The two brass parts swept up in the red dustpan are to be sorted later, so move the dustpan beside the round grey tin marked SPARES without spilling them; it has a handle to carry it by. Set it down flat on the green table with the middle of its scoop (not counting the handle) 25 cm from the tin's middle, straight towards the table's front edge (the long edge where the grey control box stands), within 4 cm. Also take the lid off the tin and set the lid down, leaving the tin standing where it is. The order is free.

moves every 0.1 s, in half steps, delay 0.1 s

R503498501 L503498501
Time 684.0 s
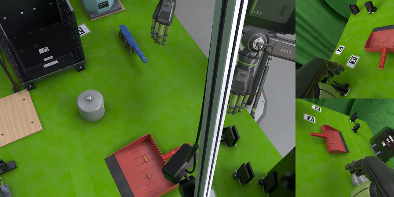C559 R521744475500600500468500405096t515488623i521606624m504606625r487607622l472604602e521700574 L576750402500600500531500595096t515512623i521394624m504394625r487393622l472396602e659721426

hold
Ri501500500r500489501l500498501
Ri502500500m501500500r500458494l502476507
Ri502500500m502500500r502437467l506446496
Rm502500500r503450448l507439468
Rl505462455
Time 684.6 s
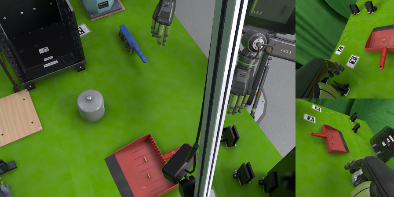C559 R521744475500600500468500405096t515488623i523605624m505606625r488550602l476562605e521700574 L576750402500600500532500595096t515512623i521394624m504394625r487393622l472396602e659721426

Rl501489465
Rl500500486
Rr500501495l501500495
Rl501501497e496510500
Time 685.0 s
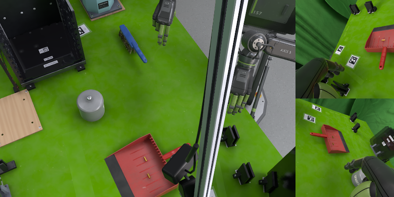C559 R521744475500600500468500405096t515488623i523606624m506606625r490540570l478538563e521700574 L576750402500600500532500595096t515512623i521394624m504394625r487393622l472396602e659721426

Rl500501497e490522499
Rr500500499l500501499e486530497
Rt500506501i500491501m500493500e486530497
R503500498499500503500t500512501i500485501m500488500
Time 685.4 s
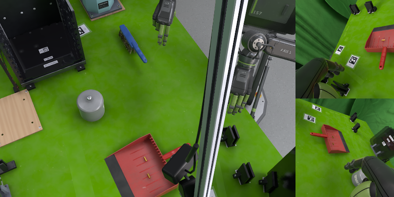C559 R521744475500600500468500405096t515488623i523605624m506606625r490540566l479539560e519705573 L576750402500600500532500595096t515512623i521394624m504394625r487393622l472396602e659721426

R503504493500498504500t500512501i501486500m500488500
R500510486500496507500t500513500i501489500m500488500
R498516478498494508500t500512500i500488500m500488500
R499520472499492510500t500513500i500494500m500488500
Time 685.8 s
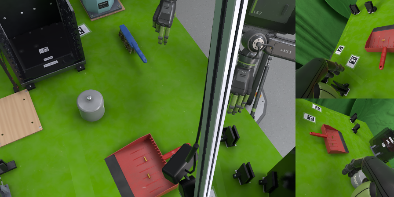C559 R520746472497600500470499405070t515504624i524587625m506590625r490540566l479539560e516708570 L576750402500600500532500595096t515512623i521394624m504394625r487393622l472396602e659721426

R497526466499492513500t500505500i500495500m500495500
R498532459498492515500t500504500i500497500m500495500
R498536452499490517500t500502500m500498500
R501536445498488520500t501516498i499492499m500491498r500500498l500500498
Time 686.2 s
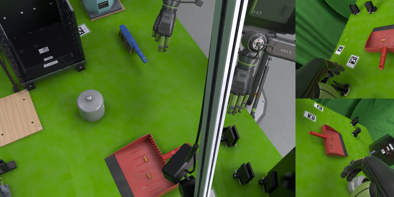C559 R518753464487599499477495403053t515513624i524580625m506581625r490540566l479539560e510718560 L576750402500600500532500595096t515512623i521394624m504394625r487393622l472396602e659721426

R502538440498486523500t500507499i500496499m500496499r500500499l500500499
R503542434498486523500t500498500i500502500m500501500r500500501
R506546427496486524500r500500501l500500501
R508548424497484525500
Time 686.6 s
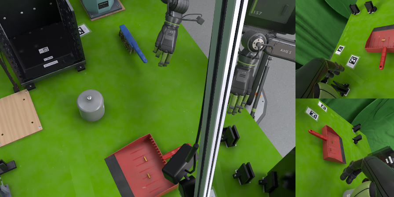C559 R518762450472596495488491401044t515518624i524577625m506578625r490540566l479539559e507742541 L576750402500600500532500595096t515512623i521394624m504394625r487393622l472396602e659721426

R509550421498484527500
R511550417498484527500
R513552416497482528500
R513550416496482527500
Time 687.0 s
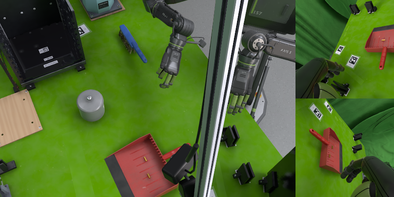C559 R519774431455589490502490401049t515515624i523579625m506579625r490540566l479539560e511757525 L576750402500600500532500595096t515512623i521394624m504394625r487393622l472396602e659721426

R513546416496482527500
R515544415497482528500
R515544415496484527500
R516542417497484525500
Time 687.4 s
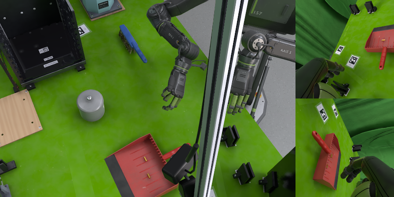C559 R521784412440578482517490402049t515515624i523579625m506579625r490540566l479539560e519765511 L576750402500600500532500595096t515512623i521394624m504394625r487393622l472396602e659720426

R516540421497484525500
R517536425496484524500
R514532432498484523500
R512526438497484521500
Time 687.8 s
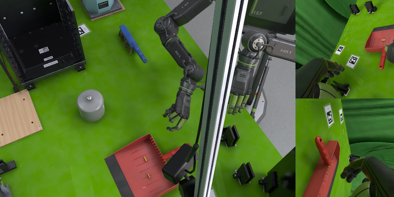C559 R524793394429566473529493405049t515515624i523579625m506579625r490540566l479539560e527769500 L576750402500600500532500595096t515512623i521394624m504394625r487393622l472396602e659720426

R512524445496486519500
R511524450497488518500
R509522454498490515500
R506518461499490513500
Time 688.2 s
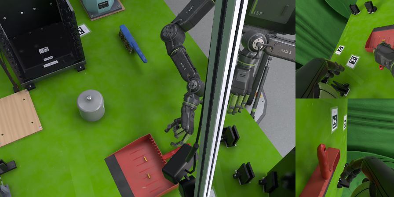C559 R526798381424555466539497408049t515515624i523579625m506579625r490540566l479539560e533771492 L576750402500600500532500595096t515512623i521394624m504394625r487393622l472396602e659720426

R507514467498492511500
R504510473498494508500
R506508480500494507500
R503502486
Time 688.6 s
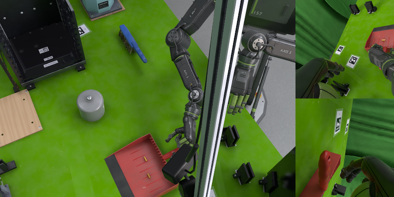C559 R527802374422548461544499410049t515515624i523579625m506579625r490540566l479539560e537771487 L576750402500600500532500595096t515512623i521394624m504394625r487393622l472396602e659720426

R503498493
R501498497
hold
hold
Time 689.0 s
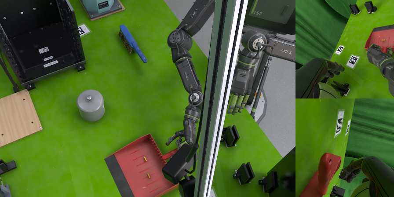C559 R527802372421548460545500411049t515515624i523579625m506579625r490540566l479539560e538770486 L576750402500600500532500595096t515512623i521394624m504394625r487393622l472396602e659720426

hold
hold
R502496503
R503494505
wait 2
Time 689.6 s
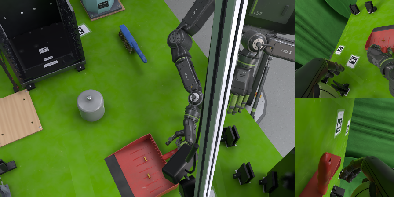C559 R527802372421548460545500411049t515515624i523579625m506579625r490540566l479539560e538770487 L576750402500600500532500595096t515512623i521394624m504394625r487393622l472396602e659720426

hold
R503500501
R502504499
R500510500
R500514500
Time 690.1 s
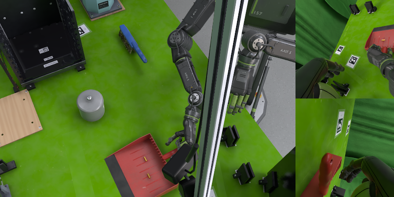C559 R527803372421548460545500411049t515515624i523579625m506579625r490540566l479539560e539771486 L576750402500600500532500595096t515512623i521394624m504394625r487393622l472396602e659720426

R500518500
R500520500
R500520500
R499520498
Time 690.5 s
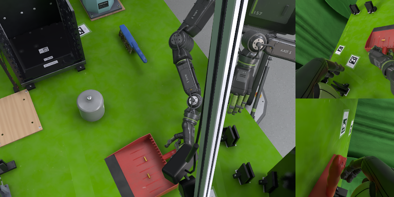C559 R526808372421548460545500411049t515515624i523579625m506579625r490540566l479539560e540772486 L576750402500600500532500595096t515512623i521394624m504394625r487393622l472396602e659720426

R497516499
R497512502
R498508501
R500502500
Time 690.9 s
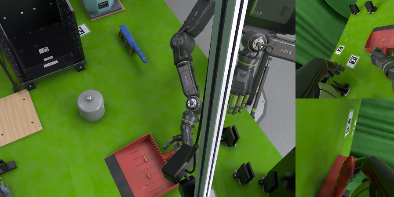C559 R525812371422548460545500411049t515515624i523579625m506579625r490540566l479539560e542773486 L576750402500600500532500595096t515512623i521394624m504394625r487393622l472396602e659720426

hold
R501496502
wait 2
Rt500506500i500495500m500496500
hold
Ri500495500m500496500
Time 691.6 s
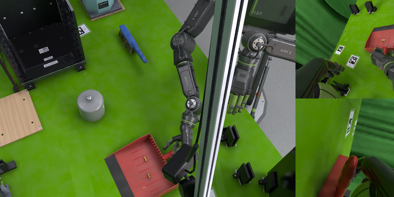C559 R525812371422548460545500411044t515518624i523577625m506577625r490540566l479539560e542773486 L576750402500600500532500595096t515512623i521394624m504394625r487393622l472396602e659720426

Rt500504500i500496500m500496500
Rt500503500i500496500m500496500
Rt500503500i500496500m500496500
Rt500503500i500496500m500496500
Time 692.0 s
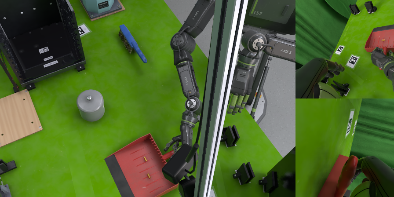C559 R525812371421548460545500411034t515522624i523571625m506572625r490540566l479539560e542773486 L576750402500600500532500595096t515512623i521394624m504394625r487393622l472396602e659720426

Rt500504500i500496500m500496500
Ri500496500m500496500
Rt500504500i500496500m500496500
Rt500504500i500496500m500496500
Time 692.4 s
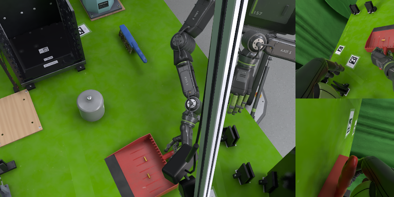C559 R525812371421548460545500411026t516526624i523566625m506567625r490540566l479539560e542773486 L576750402500600500532500595096t515512623i521394624m504394625r487393622l472396602e659720426

Rt499504500i500495500m500496500
Rt499504500i500501500m500496500
Rt500499500m500496500
Rt501507498i499495499m500497499
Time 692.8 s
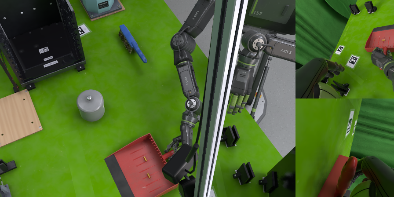C559 R525812371421548460545500411020t515529625i524564626m506564625r490540566l479539560e542773486 L576750402500600500532500595096t515512623i521394624m504394625r487393622l472396602e659720426

Rt502522492i499487496m500491495r500500497l500500498
Rt504535485i498481494m499485492l501500497
Rt504537483i497481493m499483492r500500497
Rr500500497l501501497
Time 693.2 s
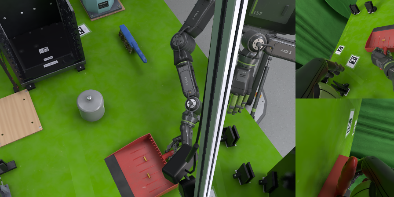C559 R525812371421548460545500411016t516531624i524562625m506562624r490540564l479539557e542773486 L576750402500600500532500595096t515512623i521394624m504394625r487393622l472396602e659720426

Rr500500497
Rr500500497l500500498
Ri498481492r500500497l500500498
hold
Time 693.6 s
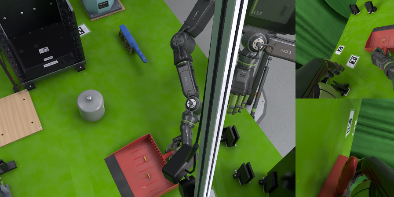C559 R525812371422548460545499411015t515531624i524562625m505562624r491540559l479540553e542773486 L576750402500600500532500595096t515512623i521394624m504394625r487393622l472396602e659720426

Rr500501497l500501498
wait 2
R503496501498500501500r499501499l500501499
R503494501499500503500
R504492500499500503500e498494494
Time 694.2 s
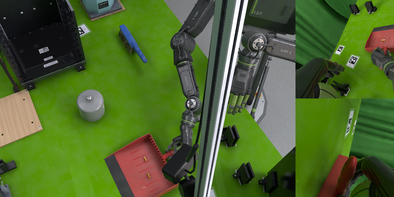C559 R525812371421547460545499411015t516531624i525562625m505561624r490542557l478541552e542773486 L576750402500600500532500595096t515512623i521394624m504394625r487393622l472396602e659720426

R504488500499500503500m500486493r500501499
R501486502498500504500
R502486503499500506500
R503486505499500506500
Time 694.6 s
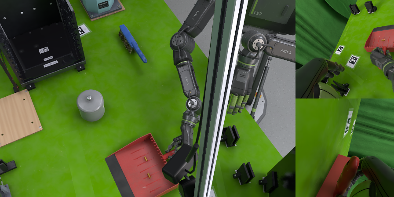C559 R525810371420545459545499411015t517532624i525562625m505561624r490542556l478542551e541773486 L576750402500600500532500595096t515512623i521394624m504394625r487393622l472396602e659721426

R504486502498500504500
R504488502498502504500
R505488504499502506500
R505490504499500506500t502535483i496480492r500501500
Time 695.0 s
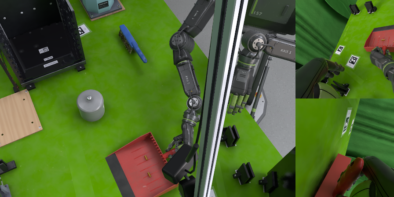C559 R525808371419542459545499411015t517532624i525562625m505561624r490542556l478542551e541773486 L576750402500600500532500595096t515512623i521394624m504394625r487393622l472396602e659721426

R504492502
R504492502499500503500
hold
R501496502499500503500
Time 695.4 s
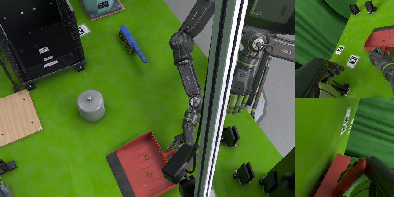C559 R526807372418540459545499411015t516532624i525562625m505561624r490543556l478542551e541774487 L576750402500600500532500595096t515512623i521394624m504394625r487393622l472396602e659721426

hold
hold
hold
R505494504t501535483i495479491
R506494506499502503500
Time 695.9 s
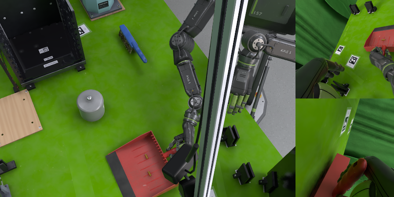C559 R526807372418539458545499411015t516532624i525562625m505561624r490543556l478542551e541774487 L576750402500600500532500595096t515512623i521394624m504394625r487393622l472396602e659721426

R507494507498502504500
R511492510496502505500
R512492516495504508500
R513490517495504508500
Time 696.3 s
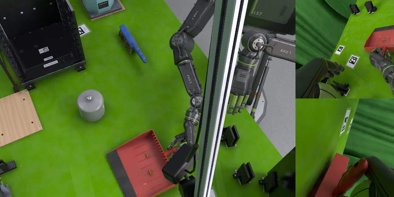C559 R527807373417537459543499410015t515532624i521562625m505561625r490543556l478542551e541776488 L576750402500600500532500595096t515512623i521394624m504394625r487393622l472396602e659721426

R516490518495504508500
R517492520494504509500
R516492521495504508500
R515490524497506507500
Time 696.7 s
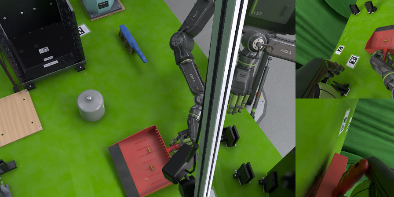C559 R530805377414532461541497409015t514532624i521562625m505561625r490543556l478542551e542778491 L576750402500600500532500595096t515512623i521394624m504394625r487393622l472396602e659721426

R514490526497508507500
R517494530496508505500
R515496531498506504500
R514494529499506503500
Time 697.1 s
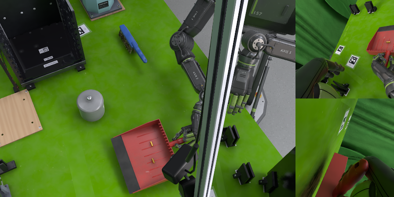C559 R533804383411529465536497407015t514532624i521562625m505561625r490543556l478542551e542781495 L576750402500600500532500595096t515512623i521394624m504394625r487393622l472396602e659721426

R512494530499508503500
R510496531499510503500
R509498532499510503500t502534484e498504511
R509496532499508503500e496504512
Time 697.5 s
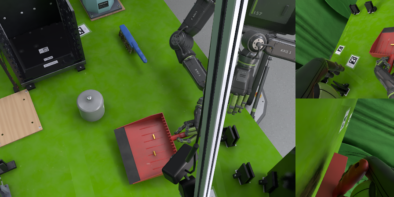C559 R535804390409529470530497405015t514532624i521562625m505562625r490543556l478542551e542783498 L576750402500600500532500595096t515512623i521394624m504394625r487393622l472396602e659721426

R508496535501508502500
R506498536500510500500
R506496536498510501500
R506498536499508503500m501483492
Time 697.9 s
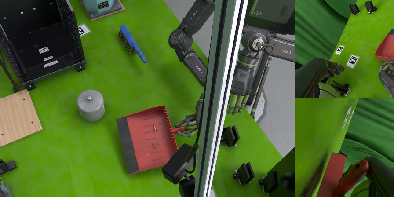C559 R536804398408530476524497403014t512533623i521562625m505562625r490543556l478542551e541785502 L576750402500600500532500595096t515512623i521394624m504394625r487393622l472396602e659721426

R504496536499508503500
R502496537499510503500
R501494535499510503500
R501496535499510503500
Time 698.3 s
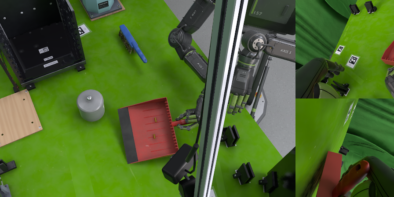C559 R536804406406530482518497402014t512533623i521562625m507562625r490543556l478542551e541787506 L576750402500600500532500595096t515512623i521394624m504394625r487393622l472396602e659721426

R499496536499510503500t506533484i499480492m498483491
R499498536501508502500
R498498534501508502500
R497500533499508503500
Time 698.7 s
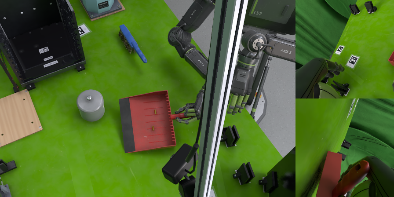C559 R535804413405530488512497401014t513533623i523561625m507562625r490543556l478542551e541789510 L576750402500600500532500595096t515512623i521394624m504394625r487393622l472396602e659721426

R497500533499508503500
R497500533501508502500t506534484i496475490m499489495e493500511
R497500533501508502500t506533484i495471488m500502503
R496498531501508502500
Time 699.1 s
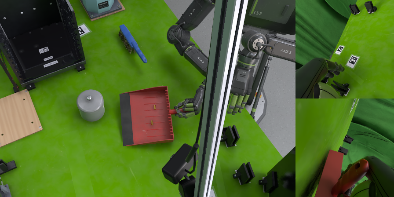C559 R534805421405529493506496400005t514536623i524565626m505547618r490543556l478542551e539789513 L576750402500600500532500595096t515512623i521394624m504394625r487393622l472396602e659721426

R495498529501508502500i494469486m501504503
R497500528501508502500m500501501
R498500527
R499498524500506500500
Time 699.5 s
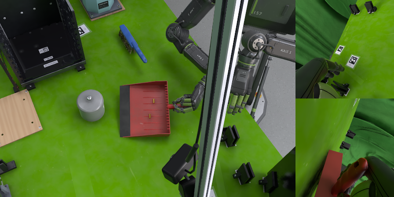C559 R533805427404529498501496400006t514537623i526565626m506551621r490543556l478542551e539790517 L576750402500600500532500595096t515512623i521394624m504394625r487393622l472396602e659721426

R498500523503506501500t505531485i493470487m500493495
R500498522504504500500
R500498519503504501500
R502500518t506532484i495469486m500499500
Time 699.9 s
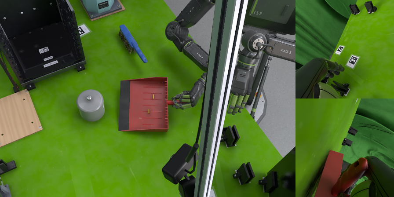C559 R532806432404529501498497400004t514536623i524565626m506546618r490543556l478542551e538790520 L576750402500600500532500595096t515512623i521394624m504394625r487393622l472396602e659721426

R501498516m500501501
R501496516500502500500
R501496513
R502498511
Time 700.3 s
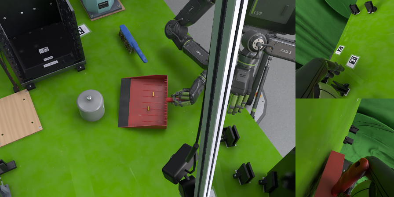C559 R532806435405530502496497400005t515536623i523565626m506546618r490543556l478542551e538790522 L576750402500600500532500595096t515512623i521394624m504394625r487393622l472396602e659721426

hold
R500496504
R502496503
hold
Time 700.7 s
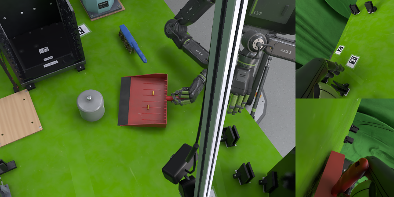C559 R532806436405530503496497400005t515536623i523565626m506546618r490543556l478542551e537790523 L576750402500600500532500595096t515512623i521394624m504394625r487393622l472396602e659721426

Ri496468486m500501502
hold
hold
R502496503
R502496506
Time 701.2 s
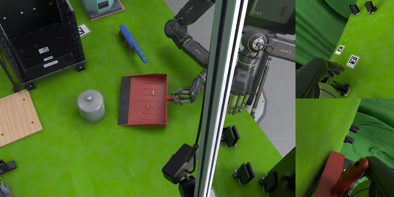C559 R532806437404529503496497400005t515536623i524565626m506547620r490543556l478542551e537790523 L576750402500600500532500595096t515512623i521394624m504394625r487393622l472396602e659721426

R501496509498500501500
R500496512497500502500t507532484i495468485m500501500
R501498513497500502500
R504498517496500500500
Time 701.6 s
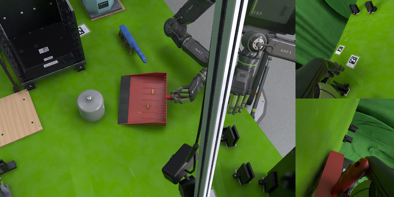C559 R531806439404529502497495400005t515536623i525565626m506547620r490543556l478542551e537790525 L576750402500600500532500595096t515512623i521394624m504394625r487393622l472396602e659721426

R503496519496502500500
R501494521496502500500
R501496521
R500498522498500501500
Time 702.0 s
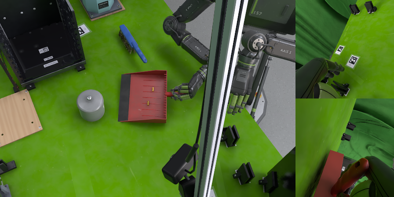C559 R532806443405530501496491400005t515536623i525565626m506547620r490543556l478542551e536790529 L576750402500600500532500595096t515512623i521394624m504394625r487393622l472396602e659721426

R500496522
R502496522e490490514
R501496521e490490511
R498496520e491494513
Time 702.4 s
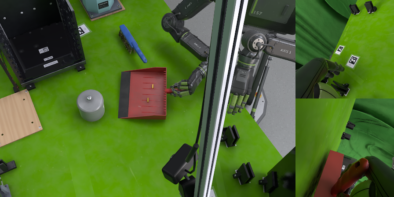C559 R531806447404530500497491401005t515536623i525565626m506547620r490543556l478542551e534788532 L576750402500600500532500595096t515512623i521394624m504394625r487393622l472396602e659720426

R500500519
R502500518
R502500515
R501502513501500497500t507531485i494468485
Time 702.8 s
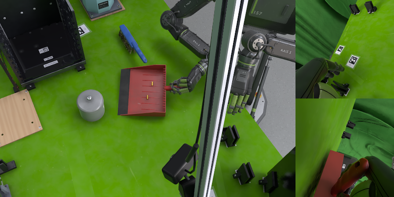C559 R531807451404530501497490401005t515536623i525565626m506547620r490543556l478542551e533787535 L576750402500600500532500595096t515512623i521394624m504394625r487393622l472396602e659721426

R501502509
R502502506502500496500i494469486m500497498
R501504502501500494500
R503504501501500494500
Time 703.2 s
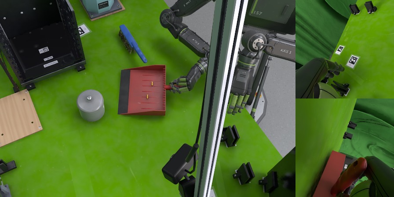C559 R531808452406533500497491400004t517536623i526565626m506545618r490543556l478542551e532787537 L576750402500600500532500595096t515512623i521394624m504394625r487393622l472396602e659721426

R503504501503500493500
R501504502502500492500
R501502502500500493500
R501502502501500494500
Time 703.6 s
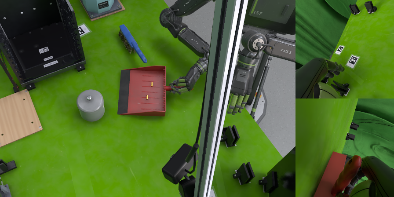C559 R531810452408538500496491400004t517535623i526565626m506545618r490543556l478542551e532786537 L576750402500600500532500595096t515512623i521394624m504394625r487393622l472396602e659721426

R501502502501500494500
R501502502501500494500
R503502501502498496500
R503502501
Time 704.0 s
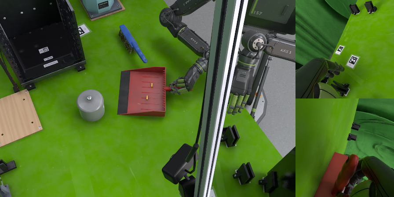C559 R531811452409541500496492400004t518535623i526565626m506544618r490543556l478542551e531786538 L576750402500600500532500595096t515512623i521394624m504394625r487393622l472396602e659721426

R503502501502500499500
hold
hold
R503496501t505531486
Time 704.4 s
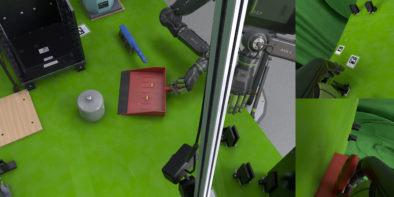C559 R531811452409541500496492400004t518535623i526565626m506544618r490543556l478542551e531786538 L576750402500600500532500595096t515512623i521394624m504394625r487393622l472396602e659721426

hold
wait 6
R503498501500500500500t502522491i495477491
Rt501507498i498493498
Rt500499500i500501500m500501500
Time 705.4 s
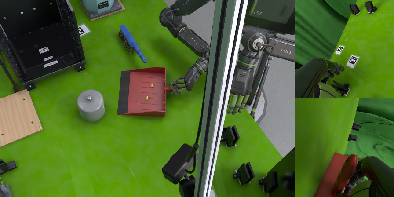C559 R531811452409541500496492400005t518534624i525565626m506544618r490543556l478542551e532786538 L576750402500600500532500595096t515512623i521394624m504394625r487393622l472396602e659721426

Rt500497500i500503500m500504501
Rt500495500i500505500m501508502
R501496502t499482500i500515499m501520505r500500503l500498504
Rt498483500i499513499m501525505r500498506l500499503
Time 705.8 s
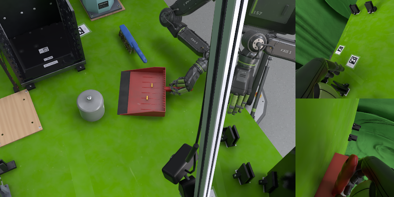C559 R531811452409542500496492400022t517527624i525573626m507554620r490543557l478541552e531786538 L576750402500600500532500595096t515512623i521394624m504394625r487393622l472396602e659721426

Rt498489500i499506499m500522504r500499504l501499506
Ri499499499m500513502r500498505l501499504
Rr500498504l501499504
Rl500500502
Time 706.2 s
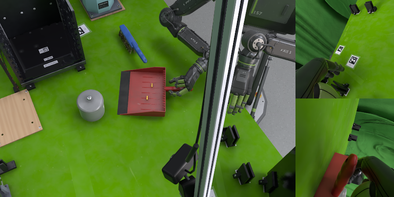C559 R531810452409542500496492400047t516516624i524578625m507576625r490540564l479539558e531786538 L576750402500600500532500595096t515512623i521394624m504394625r487393622l472396602e659721426

Rr500500502l500500501
Rl500500501
R503500501
R500502500m500501500
R500500500
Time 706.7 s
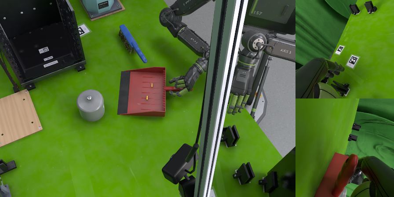C559 R530811452409542500496492400047t515516624i524578625m507577625r490540566l479539560e532786538 L576750402500600500532500595096t515512623i521394624m504394625r487393622l472396602e659721426

R502496499
R503492501
R504492502
R501492502
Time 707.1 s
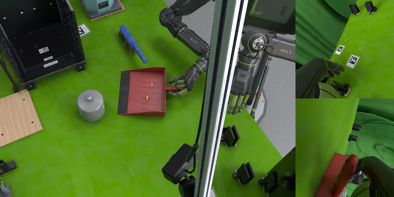C559 R531810452409542500496492400047t515516624i524578625m507578625r490540566l479539560e531786538 L576750402500600500532500595096t515512623i521394624m504394625r487393622l472396602e659721426

R501492502
hold
hold
hold
R503494501
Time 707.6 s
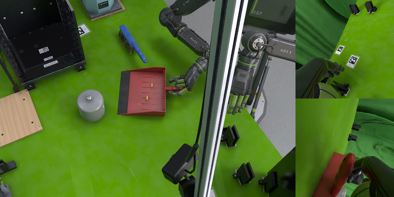C559 R530810452409542500496492400047t515516624i524578625m507578625r490540566l479539560e531786538 L576750402500600500532500595096t515512623i521394624m504394625r487393622l472396602e659721426

R503492501
R503486501
R503480501
R504474500
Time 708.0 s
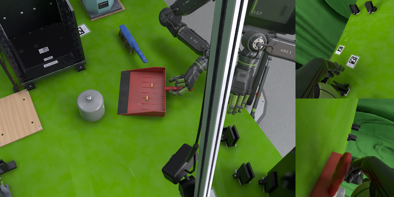C559 R531807452409542500496492400047t515516624i524578625m507578625r490540566l479539560e531786537 L576750402500600500532500595096t515512623i521394624m504394625r487393622l472396602e659721426

R504470500
R503466501499500498500
R501464502
R498462501498504497500
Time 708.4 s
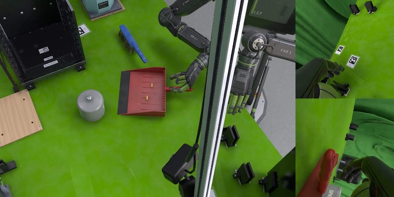C559 R531801452409542500496492400047t515516624i524578625m507578625r490540566l479539560e530785536 L576750402500600500532500595096t515512623i521394624m504394625r487393622l472396602e659721426

R496460500496506493500
R492456498495506492500
R485456495494508490500
R480456494493510485500e486488485
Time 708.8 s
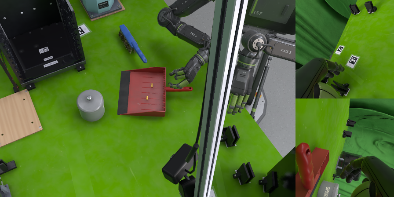C559 R528792451413548503490489401047t515516624i524578625m507578625r490540566l479539560e529784534 L576750402500600500532500595096t515512623i521394624m504394625r487393622l472396602e659721426

R474456493490510485500e483484485
R465458494490512485500
R458460494491512482500
R451462491490512480500
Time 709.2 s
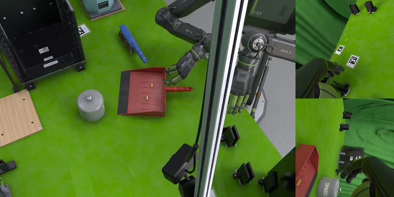C559 R521784450420560506480484403047t515516624i524578625m507578625r490540566l479539560e525780531 L576750402500600500532500595096t515512623i521394624m504394625r487393622l472396602e659721426

R443462489488514481500
R435466487487514480500
R427470485487514480500
R423476483487516480500
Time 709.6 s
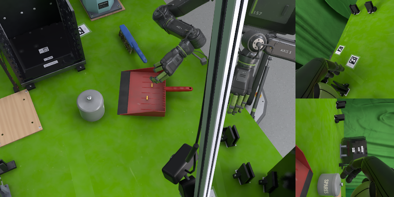C559 R507778447431572509467480408047t515516624i524578625m507578625r490540566l479539560e522776530 L576750402500600500532500595096t515512623i521394624m504394625r487393622l472396602e659721426

R416478480486516478500
R412482478486516478500
R409486480486516478500
R408492478488516477500
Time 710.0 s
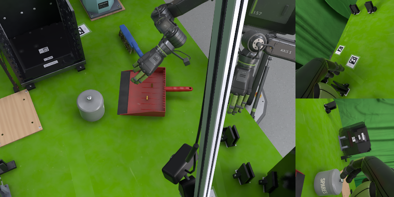C559 R487775442447584509452478415047t515516624i524578625m507578625r490540566l479539560e520774526 L576750402500600500532500595096t515512623i521394624m504394625r487393622l472396602e659721426

R408494478486514478500
R412500480487514480500
R417506482487514480500
R421510479487514480500
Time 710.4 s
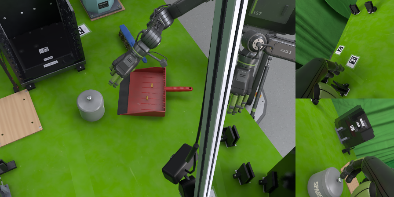C559 R468776437463593505439480423047t515516624i524578625m507578625r490540566l479539560e519770518 L576750402500600500532500595096t515512623i521394624m504394625r487393622l472396602e659721426

R426512481488514481500
R434512482489514483500
R443514484490512485500
R449514487490512488500
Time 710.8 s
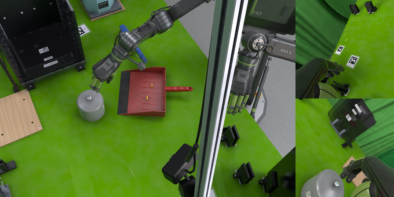C559 R452779432478598501429485432047t515516624i524578625m507578625r490540566l479539560e519764508 L576750402500600500532500595096t515512623i521394624m504394625r487393622l472396602e659721426

R459516491490512488500
R467516493492510488500
R472512494494508490500
R479510497495506492500
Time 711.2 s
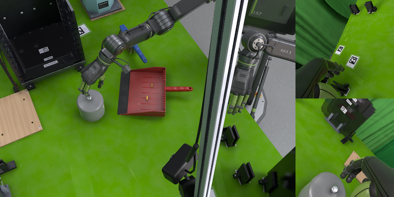C559 R444783430488599496422488439047t515516624i524578625m507578625r490540566l479539560e518758502 L576750402500600500532500595096t515512623i521394624m504394625r487393622l472396602e659721426

R486508500496504493500
R493504500498504497500
R497500499
R500498500498502501500
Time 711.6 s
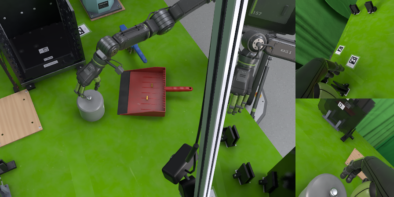C559 R442785430492600494420490441047t515516624i524578625m507578625r490540566l479539560e518754499 L576750402500600500532500595096t515512623i521394624m504394625r487393622l472396602e659721426

hold
R504496502500500500500
hold
R504498502t500504500i499496500m499496500
R504500502t500510499l500500499
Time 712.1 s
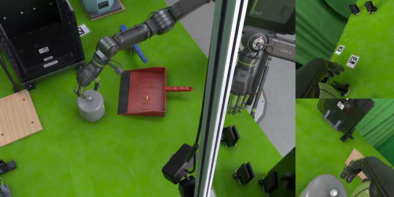C559 R441785429492599494420490441046t516517624i524577625m507577625r490540566l479539560e518754499 L576750402500600500532500595096t515512623i521394624m504394625r487393622l472396602e659721426

R503504501t499503500l501500500
R500508500501500497500t500512498i500495500m500495499r500500499l500500499
R500512500502500496500t500498500i500501500m500501500r500500501l500500501
R502514499t500497501i500500501m500501501
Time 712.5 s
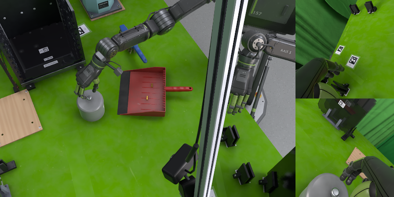C559 R441788429494600494420492441031t515526623i523572625m506572624r490540565l479539559e518753498 L576750402500600500532500595096t515512623i521394624m504394625r487393622l472396602e659721426

R503516501503500498500r500500501
R503516501
R503514501501500497500t500499500l500500499
R504512502
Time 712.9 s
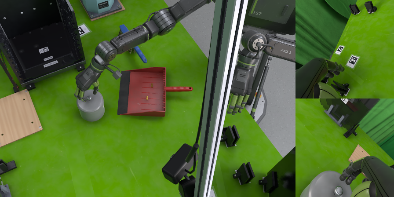C559 R441792429496600496419494441038t515520625i523573626m506574625r490540566l479539560e519751496 L576750402500600500532500595096t515512623i521394624m504394625r487393622l472396602e659721426

R505508504
R505506504
R504502502
hold
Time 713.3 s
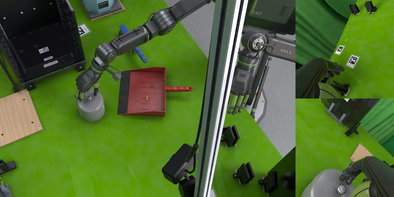C559 R441794429496600496419495441039t515520625i523573626m506574625r490540566l478539559e519752496 L576750402500600500532500595096t515512623i521394624m504394625r487393622l472396602e659721426

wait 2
R504496502
Rt500505500i500493500m500495500
hold
Rt500505500i500493500m500495500
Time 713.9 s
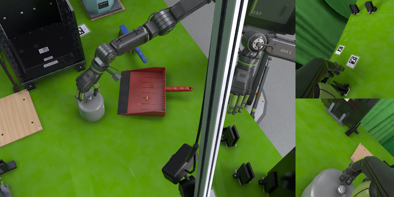C559 R441794429496600496419495441031t515523625i523568626m506570625r490540566l478539559e519752496 L576750402500600500532500595096t515512623i521394624m504394625r487393622l472396602e659721426

Rt500505500i500493500m500495500
Rt500504500i500493500m500495500
Rt500505500i500495499m500495500
Rt500505500i500499499m500495500
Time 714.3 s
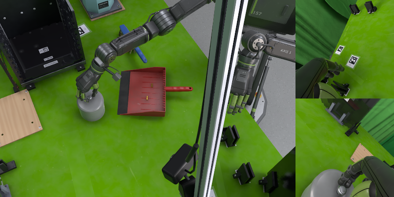C559 R441794429496600496419494441020t515528625i524561626m506564625r490540566l478539559e519752496 L576750402500600500532500595096t515512623i521394624m504394625r487393622l472396602e659721426

Rt500505500m500495500
Rt500500499m500495500
Rt500502500m500499500
Rt501511497i499495499m500496498r500500499
Rt502520494i499491497m500492496r500500497l501500497
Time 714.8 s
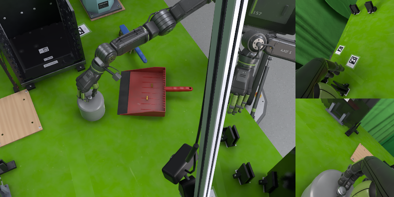C559 R441794429496600496419494441017t515530625i524562625m506561626r490540566l478539559e519752496 L576750402500600500532500595096t515512623i521394624m504394625r487393622l472396602e659721426

Rt501517495i499492498
Rt501518494i499492497m500492496r500500497
Rr500500497l501500498
Rl501500498
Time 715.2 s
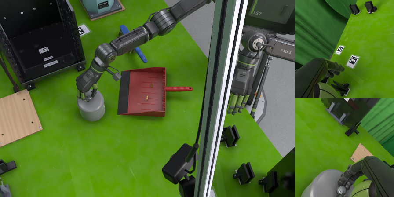C559 R441794429496600496419494441013t515532624i524561625m506560625r491540561l479539555e519752496 L576750402500600500532500595096t515512623i521394624m504394625r487393622l472396602e659721426

Rr500500497l500500498
Rr500500497l500500498
hold
Rr500501497l500501498
hold
R507496503
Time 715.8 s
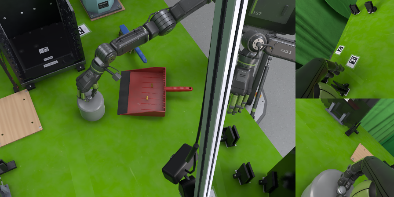C559 R441794429496600496419495441013t515532624i524561625m506560625r491541558l479540553e519752496 L576750402500600500532500595096t515512623i521394624m504394625r487393622l472396602e659721426

Rr499501499l500501499
R507496503
hold
Rt502517494r500501499l500501499
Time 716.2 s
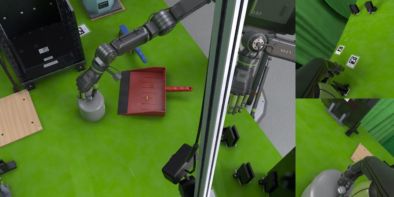C559 R441794429496600496419494441013t515532624i524561625m506560625r490541557l478541551e519752496 L576750402500600500532500595096t515512623i521394624m504394625r487393622l472396602e659721426

hold
R504494502
R504492502
R504490502
R504486502
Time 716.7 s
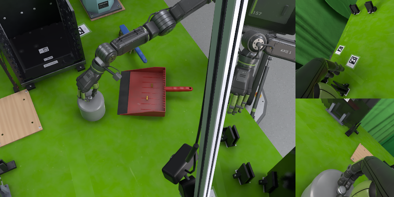C559 R441794429496600496419495441013t515533624i524561625m506560625r490542556l478542551e519752496 L576750402500600500532500595096t515512623i521394624m504394625r487393622l472396602e659721426

R504482502
R504480502
R504478502
R505478504t502519494i498490497m499490496r500501500
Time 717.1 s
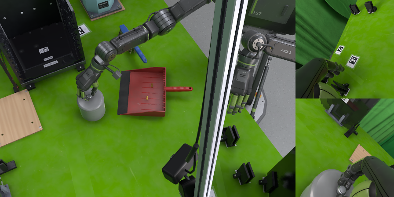C559 R441790429496600496419494441013t515533624i524561625m506560625r490542556l478542551e519751496 L576750402500600500532500595096t515512623i521394624m504394625r487393622l472396602e659721426

R505478504t502522492i498489496m499489495
R504480502502500499500t503524491i498488496m499488494
R503480501
R506482501
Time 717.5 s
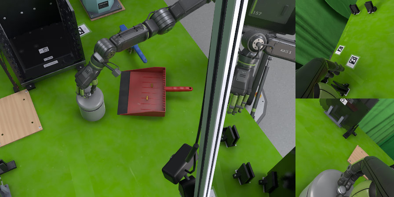C559 R441787429497600497419495441012t516533624i524561625m505559625r490543556l478542551e518749496 L576750402500600500532500595096t515512623i521394624m504394625r487393622l472396602e659721426

R507484503m500489495
R505486504
Rt502523491i497487495m500491496
hold
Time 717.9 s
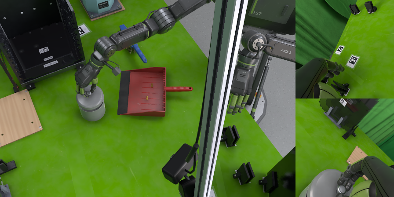C559 R441785429497600497419495441011t516534624i525561625m505558624r490543556l478542551e518749496 L576750402500600500532500595096t515512623i521394624m504394625r487393622l472396602e659721426

hold
R507494500
R511494498498498501500
R516494495
R519494493500498500500
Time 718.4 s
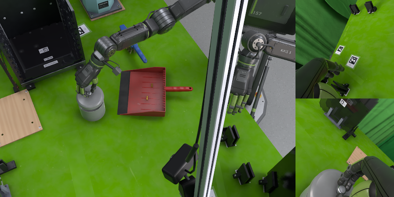C559 R442784428496600496420495440011t516534624i524561625m505559624r490543556l478542551e518750496 L576750402500600500532500595096t515512623i521394624m504394625r487393622l472396602e659721426

R526494488500496500500
R531494485500494500500
R536494482500494500500
R540492477500496500500
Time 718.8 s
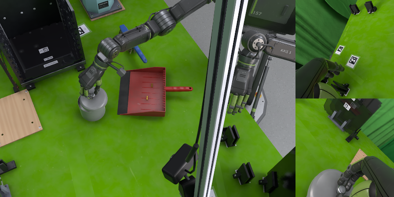C559 R447784425496600496422495438011t516534624i524561625m505559624r490543556l478542551e520753496 L576750402500600500532500595096t515512623i521394624m504394625r487393622l472396602e659721426

R545492474500494500500
R548494472500492500500
R552496470500494500500
R553496468500494500500
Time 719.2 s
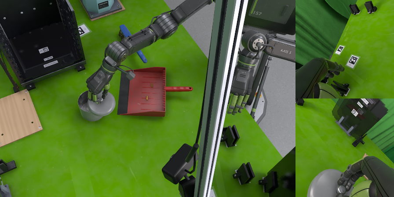C559 R457783419496600496425495434011t516534624i524561625m505559624r490543556l478542551e523757494 L576750402500600500532500595096t515512623i521394624m504394625r487393622l472396602e659721426

R555500467500492500500
R552502467500492500500
R554504466500492500500
R556508469500492500500t501523491i497486495m500492497
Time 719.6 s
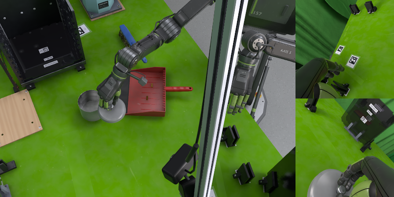C559 R468784411496600496429495430011t516534624i524561625m505559624r490543556l478542551e526760491 L576750402500600500532500595096t515512623i521394624m504394625r487393622l472396602e659721426

R557514471500492500500
R554516470500494500500
R551520472500494500500
R546524475500494500500
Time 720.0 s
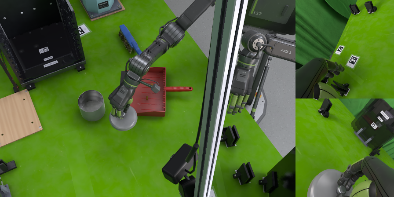C559 R479788404497600496432495427011t515534624i524561625m505559625r490543556l478542551e531764488 L576750402500600500532500595096t515512623i521394624m504394625r487393622l472396602e659721426

R543530478499494498500
R539532480499494498500
R534534483500496500500e512510497
R529538486500496500500
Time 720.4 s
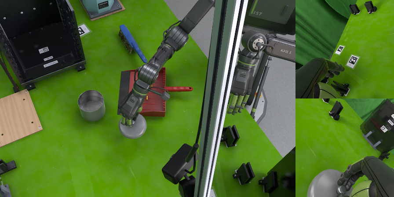C559 R488795398498600496436495424011t514534624i524561625m505559625r490543556l478542551e535768487 L576750402500600500532500595096t515512623i521394624m504394625r487393622l472396602e659721426

R521538489498496501500
R518538491
R516536495
R514532496
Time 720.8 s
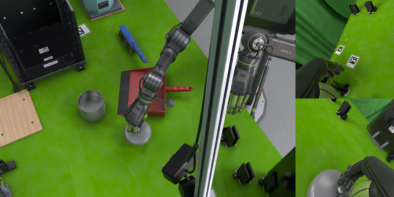C559 R492805396497600495437495422011t514534624i524561625m505559625r490543556l478542551e537771487 L576750402500600500532500595096t515512623i521394624m504394625r487393622l472396602e659721426

R510526496
R507522500
R506514501
R504508502
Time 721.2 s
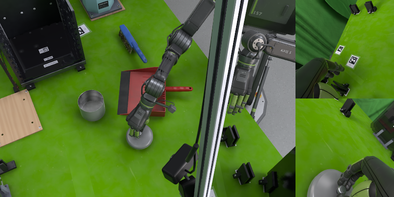C559 R494811395497600495437495422011t514534624i524561625m505559625r490543556l478542551e539772487 L576750402500600500532500595096t515512623i521394624m504394625r487393622l472396602e659721426

Rt503523491i497485494
hold
hold
hold
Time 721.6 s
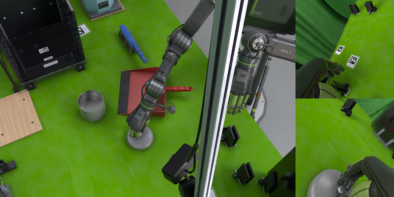C559 R494812395497600495437495422011t514534624i524560625m505559625r490543556l478542551e539772487 L576750402500600500532500595096t515512623i521394624m504394625r487393622l472396602e659721426

hold
R500496500
hold
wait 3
R504500502
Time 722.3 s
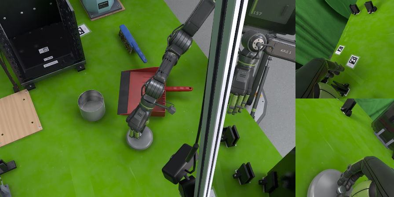C559 R494812395497600495437495422011t514534624i524560625m505559625r490543556l478542551e539772487 L576750402500600500532500595096t515512623i521394624m504394625r487393622l472396602e659721426

hold
R504502502
hold
R502502503
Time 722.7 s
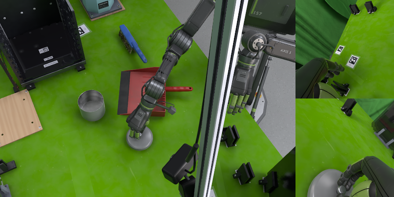C559 R494813395497600495437494422011t514534624i524560625m505559625r490543556l478542551e539772487 L576750402500600500532500595096t515512623i521394624m504394625r487393622l472396602e659721426

R501502502
R501502502
R504496502
hold
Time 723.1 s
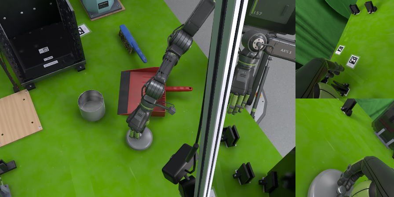C559 R494813395497600495437494422011t514534624i524560625m505559625r490543556l478542551e539772487 L576750402500600500532500595096t515512623i521394624m504394625r487393622l472396602e659721426

hold
R501496502
Rt504523491i496485494m501492497
hold
Rt502512496i498492497m500496498
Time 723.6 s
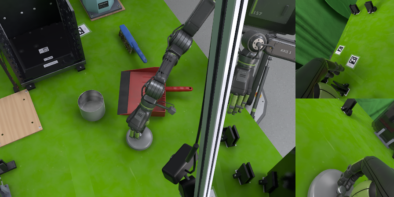C559 R494813395497600495437494422011t515533624i523561625m506559625r490543556l478542551e539772487 L576750402500600500532500595096t515512623i521394624m504394625r487393622l472396602e659721426

Rt499500500i501500500m499500500
Rt499498500i501502500m499502500
Rt499497500i501504500m500504500
Rt500490500i500510500m500511501r500499502l500499501
Rt500478500i500522500m500523500r500497503l501497503
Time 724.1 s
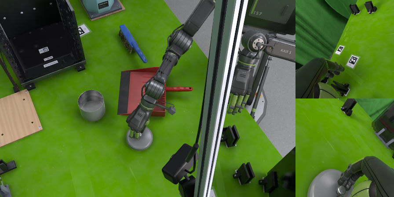C559 R494813395497600495437494422018t514530624i525564625m505562625r490543556l478542551e539772487 L576750402500600500532500595096t515512623i521394624m504394625r487393622l472396602e659721426

Rt501470500i499531500m500527501r500498506l500499504
Rt501468499i499530500m501534500r500499504l500499503
Rt500477498m501524500l500499506
Rt500488498i500508499r500500502
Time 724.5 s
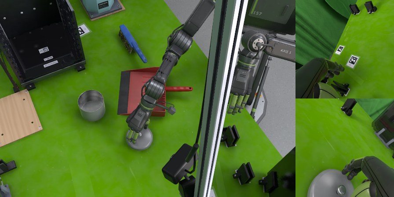C559 R494813395497600495437495422089t515495625i524600626m506598626r490541561l478540555e539772487 L576750402500600500532500595096t515512623i521394624m504394625r487393622l472396602e659721426

Ri500504499l501500504
Rr500500502
Rr500500502
Rr500500502
Rr500500502
hold
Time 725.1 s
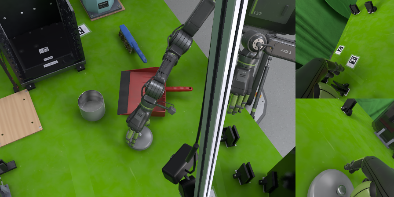C559 R494813395497600495437495422096t515488623i524605625m506606625r490540566l479539560e539772487 L576750402500600500532500595096t515512623i521394624m504394625r487393622l472396602e659721426

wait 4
R503492501
R501488502
R502482503
R504474502
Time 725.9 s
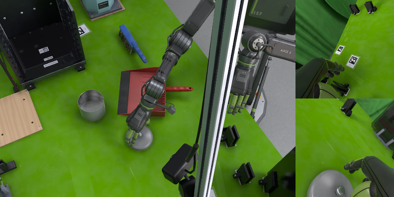C559 R494811395497600495437495422096t515488623i524605625m506606625r490540566l479539560e539772487 L576750402500600500532500595096t515512623i521394624m504394625r487393622l472396602e659721426

R505464504
R506456506
R504452507
R505446508
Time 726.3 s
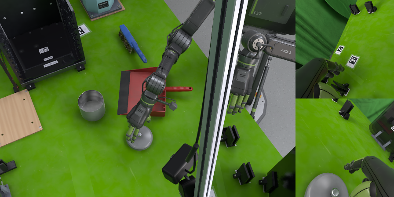C559 R494803396497600495437494422096t515488623i524605625m506606625r490540566l479539560e537771487 L576750402500600500532500595096t515512623i521394624m504394625r487393622l472396602e659721426

R509440514
R512438519
R512440523
R513440525
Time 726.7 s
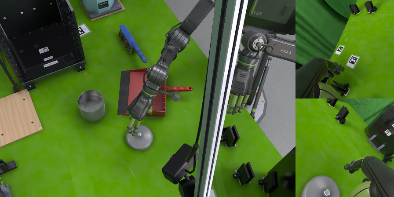C559 R496790399497600495437494422096t515488623i524605625m506606625r490540566l479539560e535770489 L576750402500600500532500595096t515512623i521394624m504394625r487393622l472396602e659721426

R514438526
R515438528502498499500
R518440531
R519444533
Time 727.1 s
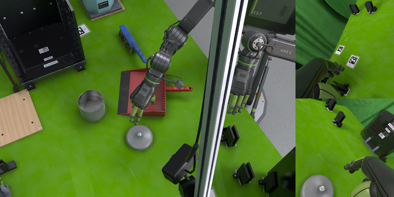C559 R499777405497600495438495422096t515488623i524605625m506606625r490540566l479539560e533769490 L576750402500600500532500595096t515512623i521394624m504394625r487393622l472396602e659721426

R520450535
R521454537
R522458538
R521464537
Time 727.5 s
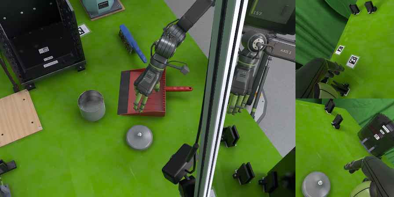C559 R503768413497600495438495422096t515488623i524605625m506606625r490540566l479539560e531768492 L576750402500600500532500595096t515512623i521394624m504394625r487393622l472396602e659721426

R520470532
R517474527
R511480521
R508486516
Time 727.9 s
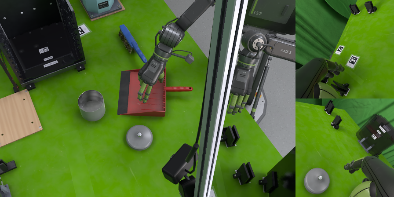C559 R506762419497600495438495422096t515488623i524605625m506606625r490540566l479539560e530768494 L576750402500600500532500595096t515512623i521394624m504394625r487393622l472396602e659721426

R506492510
hold
hold
hold
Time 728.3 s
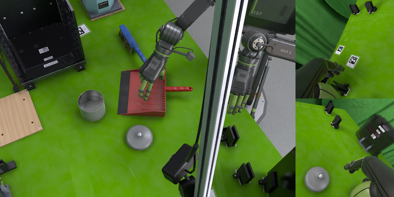C559 R507762420498600496438495422096t515488623i524605625m506606625r490540566l479539560e529768494 L576750402500600500532500595096t515512623i521394624m504394625r487393622l472396602e659721426

hold
hold
hold
hold
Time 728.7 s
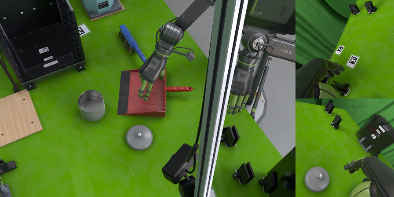C559 R507762420498600496438495422096t515488623i524605625m506606625r490540566l479539560e529768494 L576750402500600500532500595096t515512623i521394624m504394625r487393622l472396602e659721426

hold
hold
hold
hold
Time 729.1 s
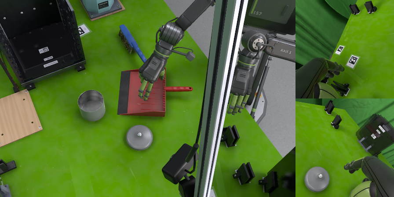C559 R507762420498600496438495422096t515488623i524605625m506606625r490540566l479539560e529768494 L576750402500600500532500595096t515512623i521394624m504394625r487393622l472396602e659721426

done
